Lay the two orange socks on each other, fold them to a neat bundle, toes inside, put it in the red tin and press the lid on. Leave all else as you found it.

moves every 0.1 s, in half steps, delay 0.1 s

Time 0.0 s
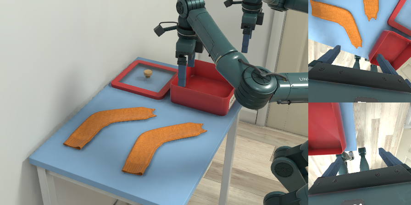C533 R585682618500600500528500596110e625659673 L527669542500600500529500596110e562642482

hold
B501501500
B502504499
B504508497
B507513496
B509517495
B511520493
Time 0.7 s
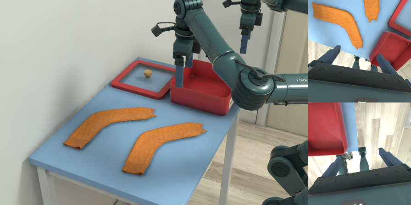C533 R583682616500600499529501596110e624659671 L524668541500600500530500595110e559642480

B512523492
B514527491
B516529490
B517531489
B518534489
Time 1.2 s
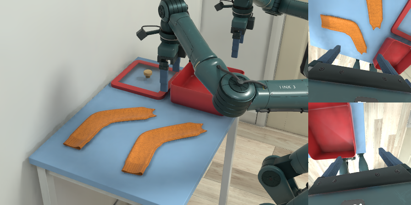C533 R575682608500600500532500595110e617659661 L513669534500600500533500594110e546642473

B519536489
B520537488
B520537487
B520537487
B520537488
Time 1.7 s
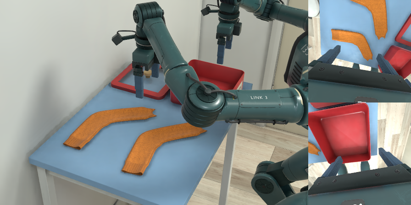C533 R561682596500600500536501593110e606659648 L496669526500600500537500593110e527642463

B520536488
B520536488
B519534489
B517532490
B516529490
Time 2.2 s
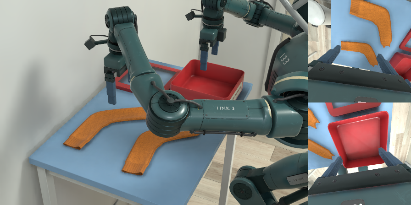C533 R547682585500600500541500591110e594659635 L479669518500600500541500591110e506642454

B514527491
B513524492
B511521493
B509517494
B507513496
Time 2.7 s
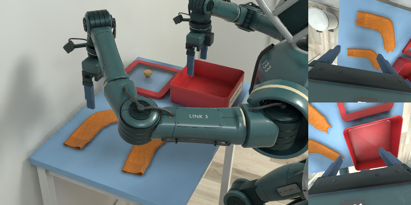C533 R537682578500600500544500590110e585659626 L466669513500600500544500590110e492642448

B505509497
B502505498
hold
hold
hold
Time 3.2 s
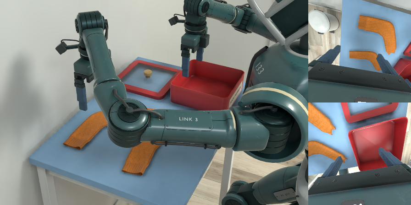C533 R534682576500600500545500590110e583659623 L463669511500600500545500589110e487642446

hold
R486502496500510500460e492488499 L488520503500500500460e500494496
R468506493500520500460e486476496 L472542510500500500460e501488503
R454508491500526500460e476466494 L458562512500500500460e499498506
R446508488500532500460e472462488 L451574514500500500460e498516521
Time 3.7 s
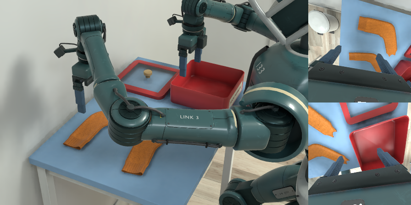C533 R531683575500600500551500586097e581656623 L460673512500600500545500589101e488641446

R443508486500536500460e468460484 L449580513500500500460
R442508488500536500460 L451582514501500503460
R442510488499536502464 L457584514501500503460
R445512487499536502500e465482476 L462582512e498522514
R445514485500534500500 L470566509e502530527
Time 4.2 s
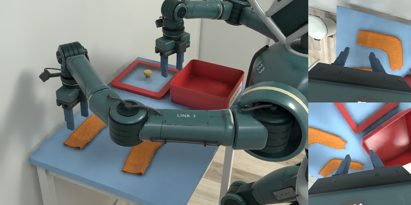C533 R515685571500600500576500565052e572649617 L447695516500600500545500589056e487647453

R448516484502534501500 L481544505
R453526482502536501500 L492526503
R459534478499536502500
R475554472499532502500
R489568469500528500500e487528486
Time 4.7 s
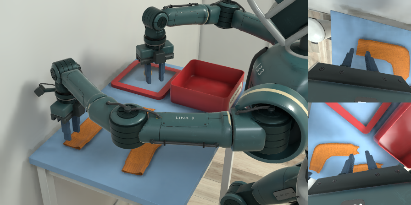C533 R502691567500600500593500536034e562649609 L442705517500600500545500589034e487652457

R499562471500522500500e491522490
R503546477500516500500e496518494 L500500500
R505526489e499516497
R501508498
hold
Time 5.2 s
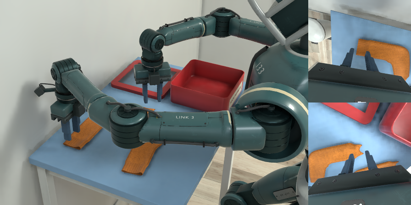C533 R501705560501600500598499518034e559655607 L442706517500600500545500589034e487652457

R500500500
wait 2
R496518494500504500500 L502520501500496500500
R492538488502506501500 L504538502500494500500
R491542490500506500500 L504542502500494500500
R494534493 L502532501500496500500
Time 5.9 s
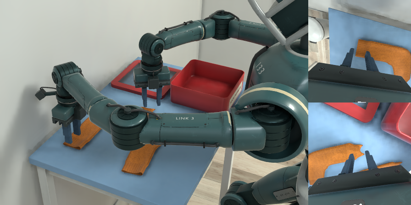C533 R500710559501600500599499516034e559657605 L443710518500600500543500590034e487654457

R499526497 L502526501
R500520500 L500522500
R500512500
L501506498
hold
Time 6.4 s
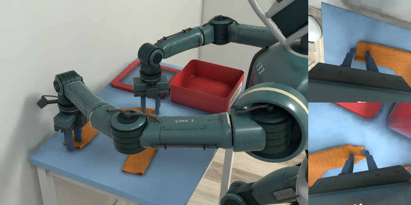C533 R500716558500600500599500514034e558661604 L443715518500600500541500591034e488657457

hold
hold
R500504500
R500506500
R500506500
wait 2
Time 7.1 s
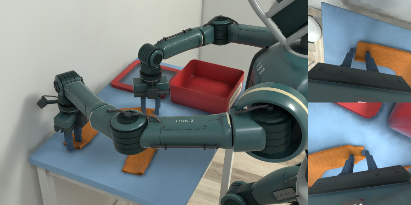C533 R499716558500600500599500514034e558661604 L443715518500600501541500591034e488657457

R492504499500500500490 L502506505498500499466
R486504498500500500490 L506504511
R483504499501500498490 L508504517
R484504497501500498490 L507504514
R490504498500500500491 L503504508
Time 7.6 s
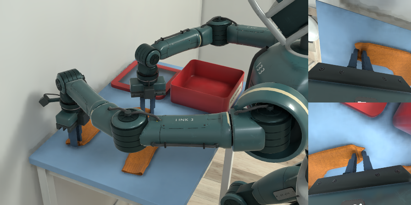C533 R497716558500600500599500514014e557661603 L444715521500600500541500591009e488657459

R496504500500500500493
hold
R502500501 L501500498
R505478498 L506478496
R511450494 L514450493
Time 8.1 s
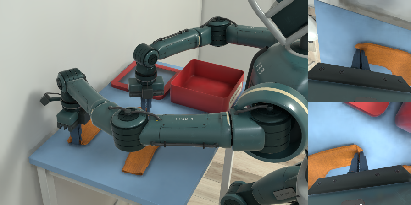C533 R496716557500600500599500514004e556661602 L445715521500600500541500591003e488657460

R519424491e501456509 L520422489
R527412488 L529412484500498500500
R543422481500496500500 L547422472
R559442475500492500500 L567442461501496498500
R570470469500490500500 L579468453501494498500
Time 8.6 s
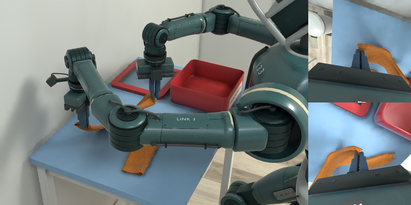C533 R504696554500600500599500516004e558652605 L454695516499600500540500591003e487649450

R576492465501490498500 L587490450501494498500
R578502466501490498500 L589502449499494497500
R575504467501490498500 L585504449499494497500
R561504474499490497500 L569504460
R543504481 L549504471499496497500
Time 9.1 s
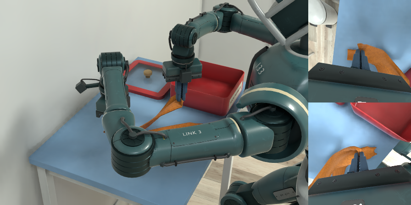C533 R525694545500600500597500526004e561651609 L476693502499600500535500594003e490648430

R522502490500498500500 L526504485
R506502496500498500500
L500502500500500500500
R500500500 L500500500
hold
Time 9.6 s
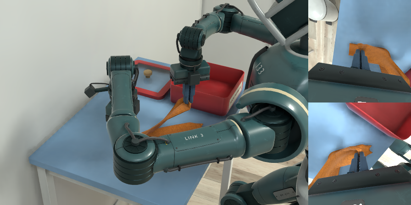C533 R529694543500600500596500528004e562652609 L481693499500600500534500594003e491649425

L500500500
hold
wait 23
R508522491498500504500 L510520491504498500500
R514542482496498509500 L522542483508496497500
R518552477497498512500e506522502 L527552479511496496500
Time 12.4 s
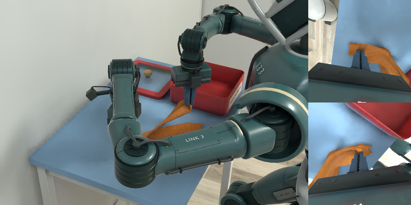C533 R530697542498600499596502528004e562653609 L483696498500600502533498594003e492650424

R518554479498498510500 L524554480511496496500
R516552483499498506500 L521552483508496497500
R512548488498498504500 L514546488
R508544492 L509540493
R504536495 L507532494
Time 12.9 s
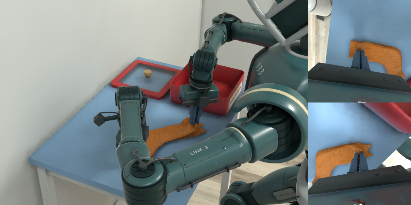C533 R534711537491600497595509530004e563660609 L488710494503600509531491595002e497656414

R503520497 L502520494
R501506498
hold
hold
R507498503500500500538 L499498493500500500540
R517498505 L496496485
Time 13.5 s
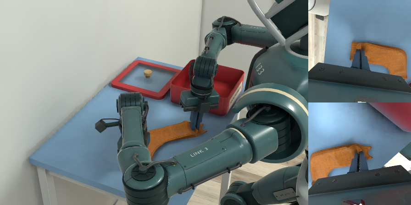C533 R534715536491600497595509530004e563663609 L489713493503600509531491595002e497658413

R521496507 L495496482
R519498506 L494500484
R509508504 L496510489
R504518502 L500520496
R500514500 L500516500
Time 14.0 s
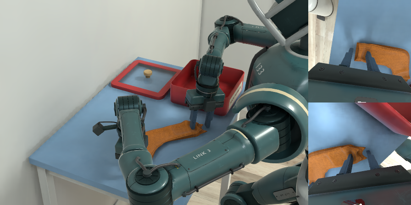C533 R539715538491600497595509530042e566664611 L488714489503600509531491595043e499657410

L500506500
hold
hold
R493506497500500500460 L502504510500500500460
R483506495500500500460 L505506519500500500460
R475506492499502502460 L507506525503500499460
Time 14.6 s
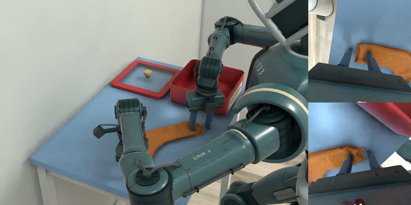C533 R539716538492600497595508530042e566664611 L488715490503600508530491595041e499658411

R477506492499502502468 L506504522
R486506496 L503504512500500500500
R494506499 L502506505
hold
R498502499 L500506500
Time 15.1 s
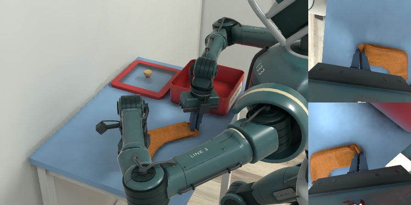C533 R534716536490599497595510529003e564664609 L489715494503600509530490595004e497659414

R491484496502500494500 L500504500505500498500
R479462493504498491500 L500500500511502496500
R465442489503496488500 L500498500515502496500
R458436486503492488500 L500494500518502495500
R451446481503482493500 L500492500515502496500
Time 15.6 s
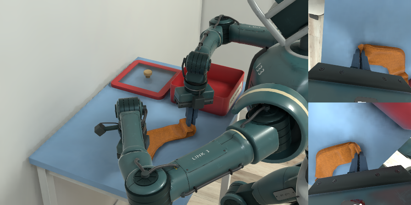C533 R530708535496600499595504531003e559660605 L489715494505599516531483594004e499659411

R444462478502472496500 L500494500511502496500
R441482475501468498500e468478458 L500498500
R443498471500466500500e471486457 L498500499503500499500
R450514465499468502500
R455526463499472502500 L500500500
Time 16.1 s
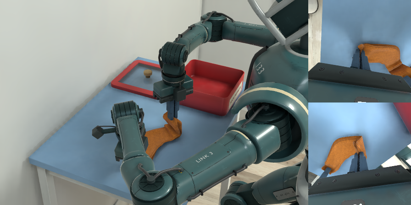C533 R515700529501600500585499553003e550653594 L489714494508597524532474591004e502658407

R463538469499478502500
R472546475500486500500
R481546483500494500500
R488540488
R493526495
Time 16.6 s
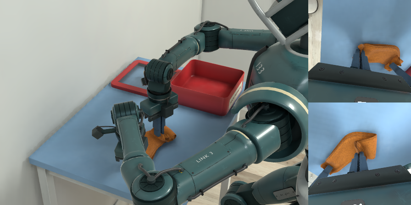C533 R506710521501600500574499567003e545658584 L489714494508597524531474591004e502658407

hold
hold
hold
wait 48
R500496500500500500527
R500488500
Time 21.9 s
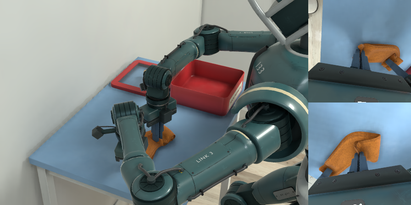C533 R505713520500600500575500567003e545660583 L489714494508597524531474591004e502658407

R500466500
R505446504500496500500
R520438524500486500500
R536442548500474500500e522466551 L502496501
R546454561500466500500 L506480511490500502500
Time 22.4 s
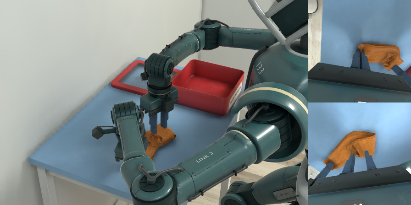C533 R507703522500600500571500570030e546655586 L489714494508597525531474591004e502658407

R550466565500464500500 L509460524482500507500
R551472568501462498500 L512444538475502509500
R551472568501462498500 L515436546473506508500e452466591
R551472568501462498500e554484562 L518440554477514508500e459466596
R551474568501462498500e561464561 L522452560484524506500e469472593
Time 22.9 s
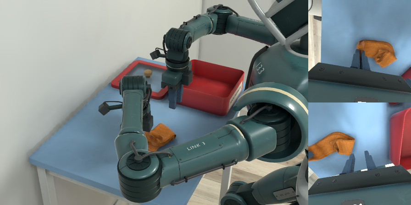C533 R520693540499600500544500590030e557650604 L492702501503600508534492594004e493654422

R548476560501462498500e561464555 L526468561492530503500
R542480553499464497500 L529482558497534501500
R533482545498464499500 L535496556502536501500
R529488539500462500500 L542510553502536501500
R523492532503462499500 L547522547500534500500
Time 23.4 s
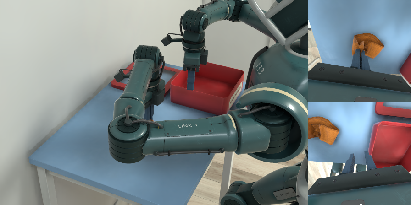C533 R532686556500600499510501600030e573645618 L499694517500600500559500581004e487649443

R519496526501464498500 L546532539500530500500
R517498521501462498500 L537542531500524500500
R515498520500462500500 L527550523500514500500
R514500519500464500500 L518550514500506500500
R513500516501464498500 L511544509
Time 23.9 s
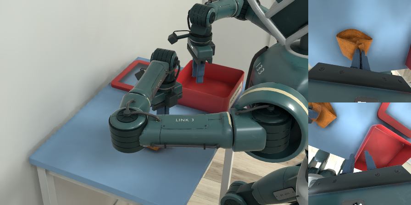C533 R537685563500600500474500596030e580646623 L510704527500600499577500564004e487654455

R513500516501464498500 L505526504
R511500516500466500500
R510500513500472500500
R508500508500480500500
R503500503500490500500
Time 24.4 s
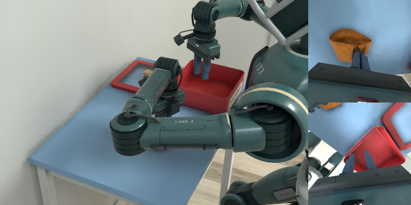C533 R540685567500600500445500583030e585647625 L511710528500600500577500564004e488657457

R501500503
L500502500
hold
hold
L500500500
R500500500500500500540 L500498500500502500527
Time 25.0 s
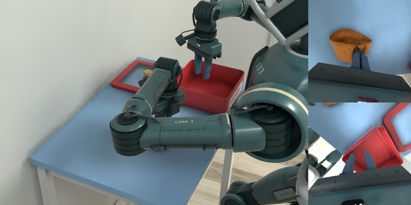C533 R541685568500600500441500581030e586647625 L511710528500600500577500564004e488657457

R500500500500500500540 L500494500
R500500500500500500540 L509490508
R500500500500500500540 L525484522
R500500500500500500540 L539480532
R500500500500500500540 L545474537
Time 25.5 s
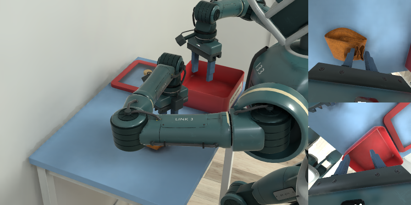C533 R541685568500600500441500581065e586647625 L515707531500600500578500563031e488656460

R490502487500500500540 L531460520500498500500
R475502467e464476482 L502436490503494499500
R458504445e440468468 L475436457503492499500
R444504428e420478453 L457458429500488500500
R436508420 L447476416498484499500
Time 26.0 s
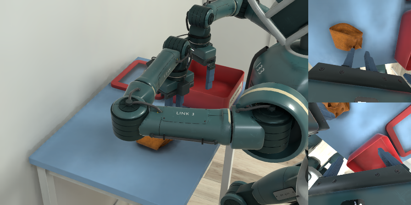C533 R534686559500600500441500581109e578644621 L517694529500600501575500566031e488650462

R435508418 L445482411498484499500
R438510417 L446482414500484500500
R437516419 L447482412500484500500
R440528422 L445482411500484500500
R442538427 L444482413498484499500
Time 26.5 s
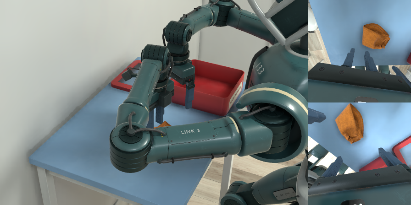C533 R517689537501600500441500581110e556643603 L501689505500600501563499577031e489649434

R451540437 L446482414498484499500
R463534454 L446480414499484502500e538492416
R478522471 L446480414499484502500e541488426
R490510487 L447482416498484499500
L455486426498486499500
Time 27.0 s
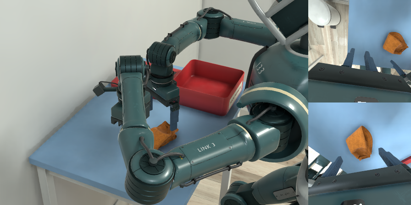C533 R507697523500600500441500581110e546647588 L486684481500600501551500586031e499647410

R499500502 L466488442499490502500
L476492464499494502500
L489496484
hold
hold
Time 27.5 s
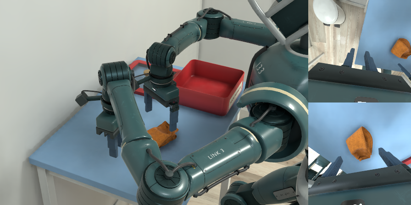C533 R507698524500600500441500581110e546647587 L480681470500600500545500589031e505647401

hold
hold
R496520500500496500500
R491540501500494500500
R491550501500494500500
R491550501500494500500e498518495
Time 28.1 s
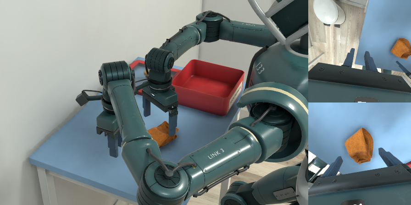C533 R506703524500600500439500579110e546650587 L480681470500600500545500589031e505647401

R496546500
R497538501
R499536502
R500530500
R500518500
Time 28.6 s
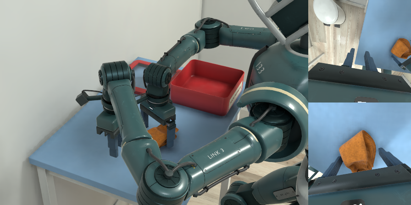C533 R505715524500600500437500577110e546655586 L480681470500600500545500589031e505647401

hold
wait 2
R500500500500500500460
R500500500500500500460
R500500500500500500460
R500500500500500500460
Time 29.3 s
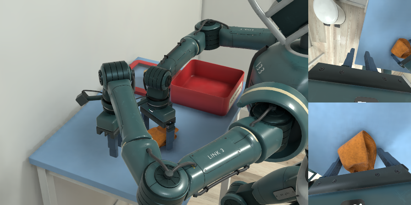C533 R505716524500600500437500577099e546656586 L480681470500600500545500589031e505647401

R500500500500500500490
R500500500500500500490
R500500500500500500490
R500500500500500500490
R500500500500500500490
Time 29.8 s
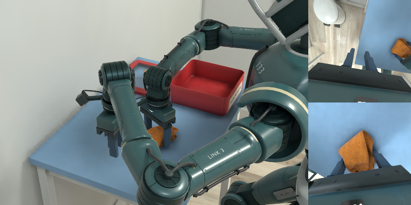C533 R505716524500600500437500577070e546656586 L480681470500600500545500589031e505647401

R500500500500500500490
R500500500500500500490
R500500500500500500490
R500500500500500500490
R500500500500500500490
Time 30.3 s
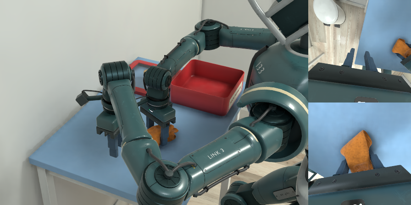C533 R505716524500600500437500577049e546656586 L480681470500600500545500589031e505647401

R500500500500500500490
R500500500500500500490
R500500500500500500490
R500500500500500500490
R500500500500500500490
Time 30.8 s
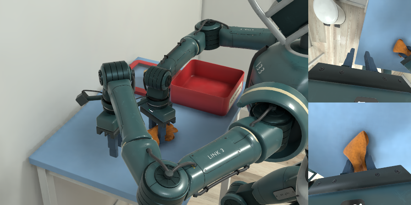C533 R505716524500600500437500577028e546656586 L480681470500600500545500589031e505647401

R500500500500500500490
hold
hold
R502488501
R505464504500500500496
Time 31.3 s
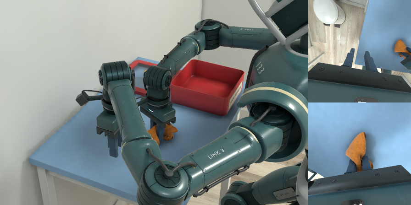C533 R505716524500600500437500577014e546656586 L480681470500600500545500589031e505647401

R507438509500500500505
R510418513
R517412522500498500500
R526416535501494498500e519452532
R537434551501492498500e531460548
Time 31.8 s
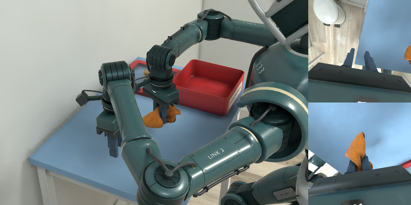C533 R507699527499600500436500577013e548648591 L480681470500600500545500589031e505647401

R548458566500488500500
R555480576500486500500
R557496579501484498500
R557504579501484498500
R557506579501484498500
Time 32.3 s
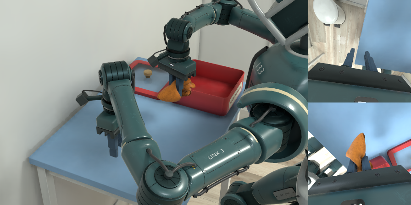C533 R520688545499600500428499569013e561643608 L480681470500600500545500589031e505647402

R557504579501484498500
R557502581501484498500e588504558
R557502581501484498500e593500551
R559504580501484498500
R558504577500484500500
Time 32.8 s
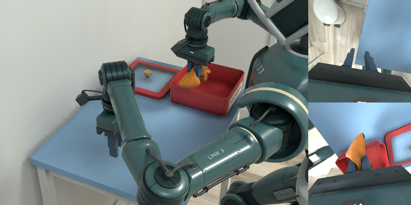C533 R536689567500600500418499558013e584645624 L480681470500600500545500589031e505647402

R555504576498484499500
R548502566501486498500
R535502550501490498500
R521500531500494500500
R510500513
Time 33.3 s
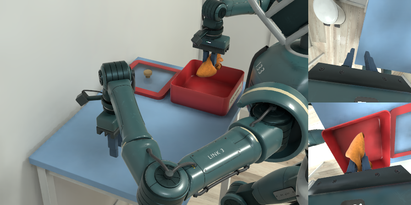C533 R549690586500600500412500547013e608648631 L480681470500600500545500589031e505647401

hold
hold
hold
hold
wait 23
R499522502
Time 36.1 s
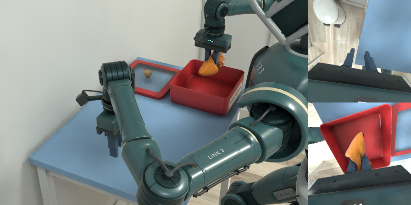C533 R551690588500600500411500546013e611648631 L480681470500600500545500589031e505647402

R497548501
R495564502
R495570502
R497570503
R497562501
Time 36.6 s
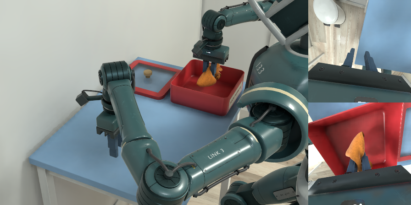C533 R550703588500600500411500546013e611653631 L480681470500600500545500589031e505647402

R498548499e500508500
R500536500
R500518500
hold
hold
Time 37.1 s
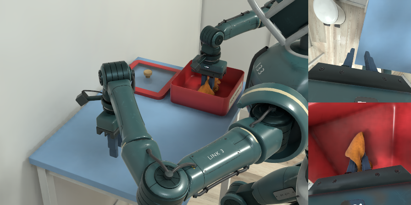C533 R549715588500600500411500546013e611656631 L480681470500600500545500589031e505647402

R500502500
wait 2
R500500500501500498540
R500500500501500498540
R500502500500500500540
R500502500500500500540
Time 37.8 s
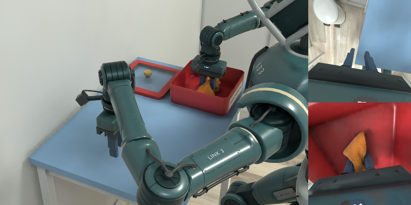C533 R549715588500600500411500546029e611656631 L480681470500600500545500589031e505647402

R500500500500500500540
R500500500500500500533
hold
hold
hold
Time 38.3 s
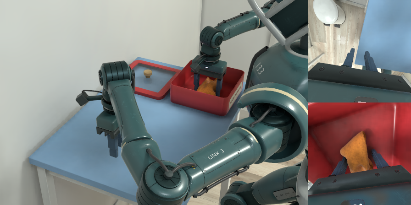C533 R549715588500600500411500546074e611656631 L480681470500600500545500589031e505647402

hold
R500494500
R500472500
R500444500
R500418500
R495406502
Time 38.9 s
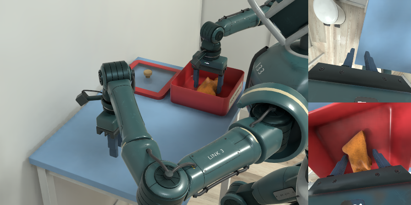C533 R549709588500600500411500546075e611654631 L480681470500600500545500589031e505647402

R470418515500498500500
R442440529
R422468538
R411490545e441494490
R406498547e438492487 Le501498498
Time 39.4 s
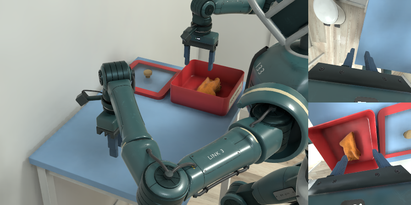C533 R538690594500600500411500545075e602648630 L480681470500600500545500589031e505647402

R403502548
R405504548
R408508547
R410520546
R416532542
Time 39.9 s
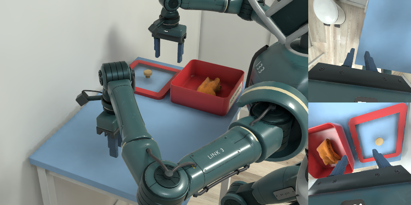C533 R512690606501600500411501545075e584647624 L480681470500600500545500589031e505647401

R434534532
R455530524501500503500
R477518514
hold
hold
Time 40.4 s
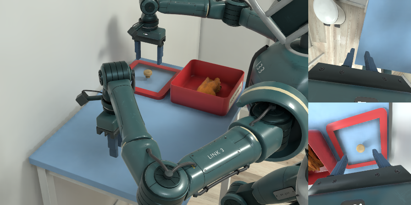C533 R497697614500600500411501545075e572650617 L480681470500600500545500589031e505647402

hold
hold
R499522502500500500475
R500544504e504514502
R500550504500498500500e504516502
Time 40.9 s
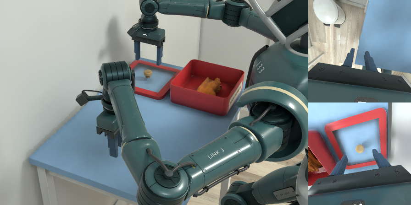C533 R497699614500600500411500545074e572650617 L480681470500600500545500589031e505647402

R500546504e502516501 L500500500
R499540502
R498532499
R500520500
hold
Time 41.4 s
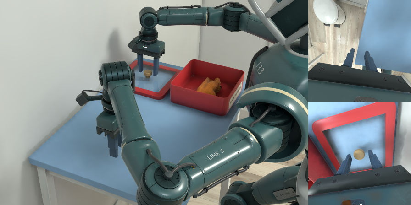C533 R497711615500600500410500545050e572655617 L480681470500600500545500589031e505647402

hold
hold
R500498500500500500460
R500498500500500500460
R500500500500500500460
R500500500500500500460
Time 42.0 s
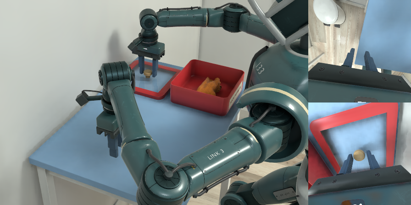C533 R497712615500600500410500544037e572655617 L480681470500600500545500589031e505647402

hold
hold
R500486500
R500462500
R500436500
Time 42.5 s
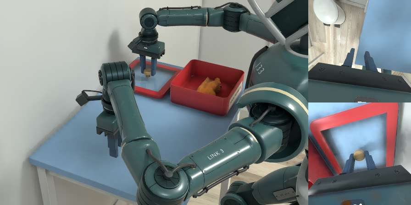C533 R497710615500600500410500544030e572655617 L480681470500600500545500589031e505647402

R501416498
R504404495
R512404492
R532422481e525464513
R557450468e545478526 Le500494500
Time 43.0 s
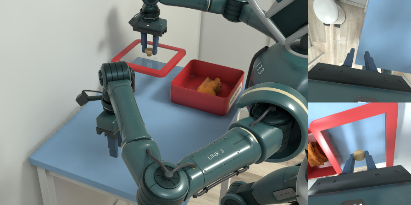C533 R499686614500600500410499545030e572646618 L480681470500600500545500589031e505647402

R577474457e562492533
R584490451
R585498449
R585500449
R588500448
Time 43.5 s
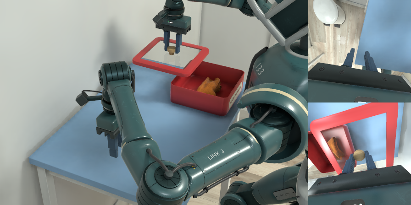C533 R520681601499600501410499545030e588643626 L480681470500600500545500589031e505647402

R588500448
R585500449
R581500452e544494508
R570500458
R555500467
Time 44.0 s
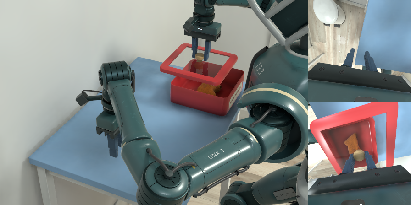C533 R543680588499600501411499545030e602644630 L480681470500600500545500589031e505647402

R535502478
hold
R503500497
hold
hold
hold
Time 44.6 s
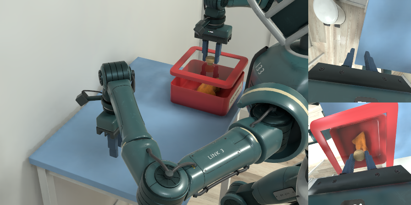C533 R549681585500600500411500545030e606644630 L480681470500600500545500589031e505647401

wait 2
R498520514498500499500
R496540529494500498500
R496546535493500497500
R497542532494500498500
R499532517
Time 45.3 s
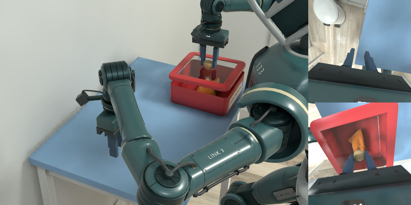C533 R549689590502600496411504544030e610647631 L480681470500600500545500589031e505647401

R501522503
R501512492
R504504486
R504502485
R506504487502500501500
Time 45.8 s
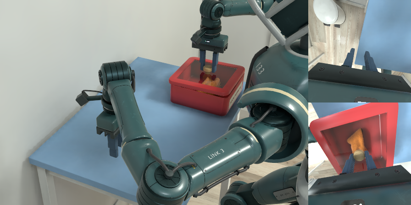C533 R549693590502600496411503545030e612649631 L480681470500600500545500589031e505647401

R504506491504500502500
R503510493504498502500
R501510498504500502500
R500508500504500502500
R499510502
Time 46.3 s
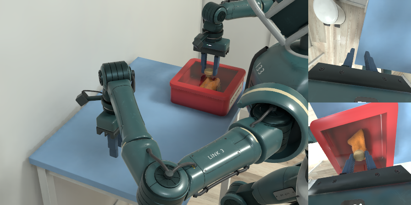C533 R550695588500600499410500545030e611650631 L480681470500600500545500589031e505647401

R499514502
R499520502
R499524502
hold
hold
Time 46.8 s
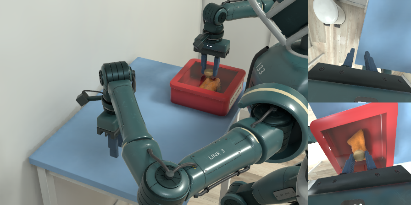C533 R550695588499600500410500544030e611650631 L480681470499600500545500589031e505647401

R499512502501500498539
R499500502
R499494502
R500488500
R500476500
R502456501
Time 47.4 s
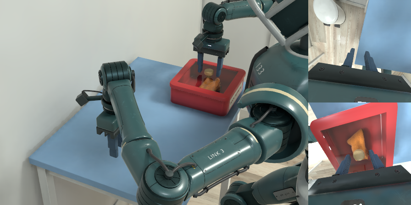C533 R550694589500600500410500545060e611650631 L480681470500600500545500589031e505647401

R505436504e502474501
R510426513e507466499
R515430526
R520438535
R519452532
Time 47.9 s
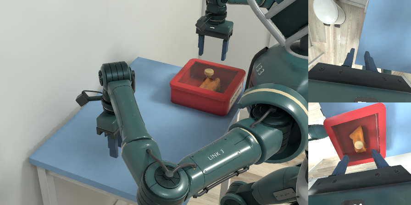C533 R552678592500600500410500545069e612643631 L480682470500600500545500589031e505647402

R514466523
R505482513
hold
hold
hold
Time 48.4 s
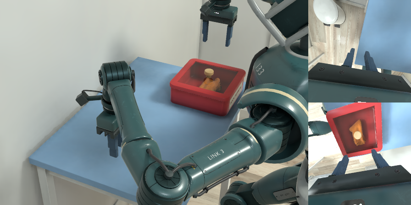C533 R555670597500600500410500545069e616642631 L480681470500600500545500589031e505647402

hold
hold
hold
hold
hold
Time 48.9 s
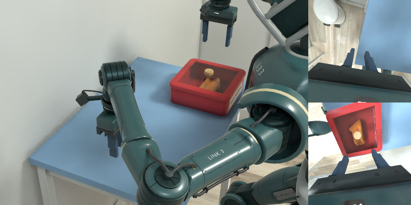C533 R554670597500600500411500545069e616642631 L480681470500600500545500589031e505647402

hold
hold
hold
hold
hold
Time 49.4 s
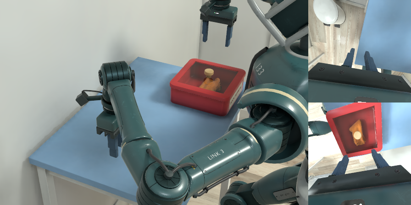C533 R554670597500600500411500545069e616642631 L480681470500600500545500589031e505647402

done
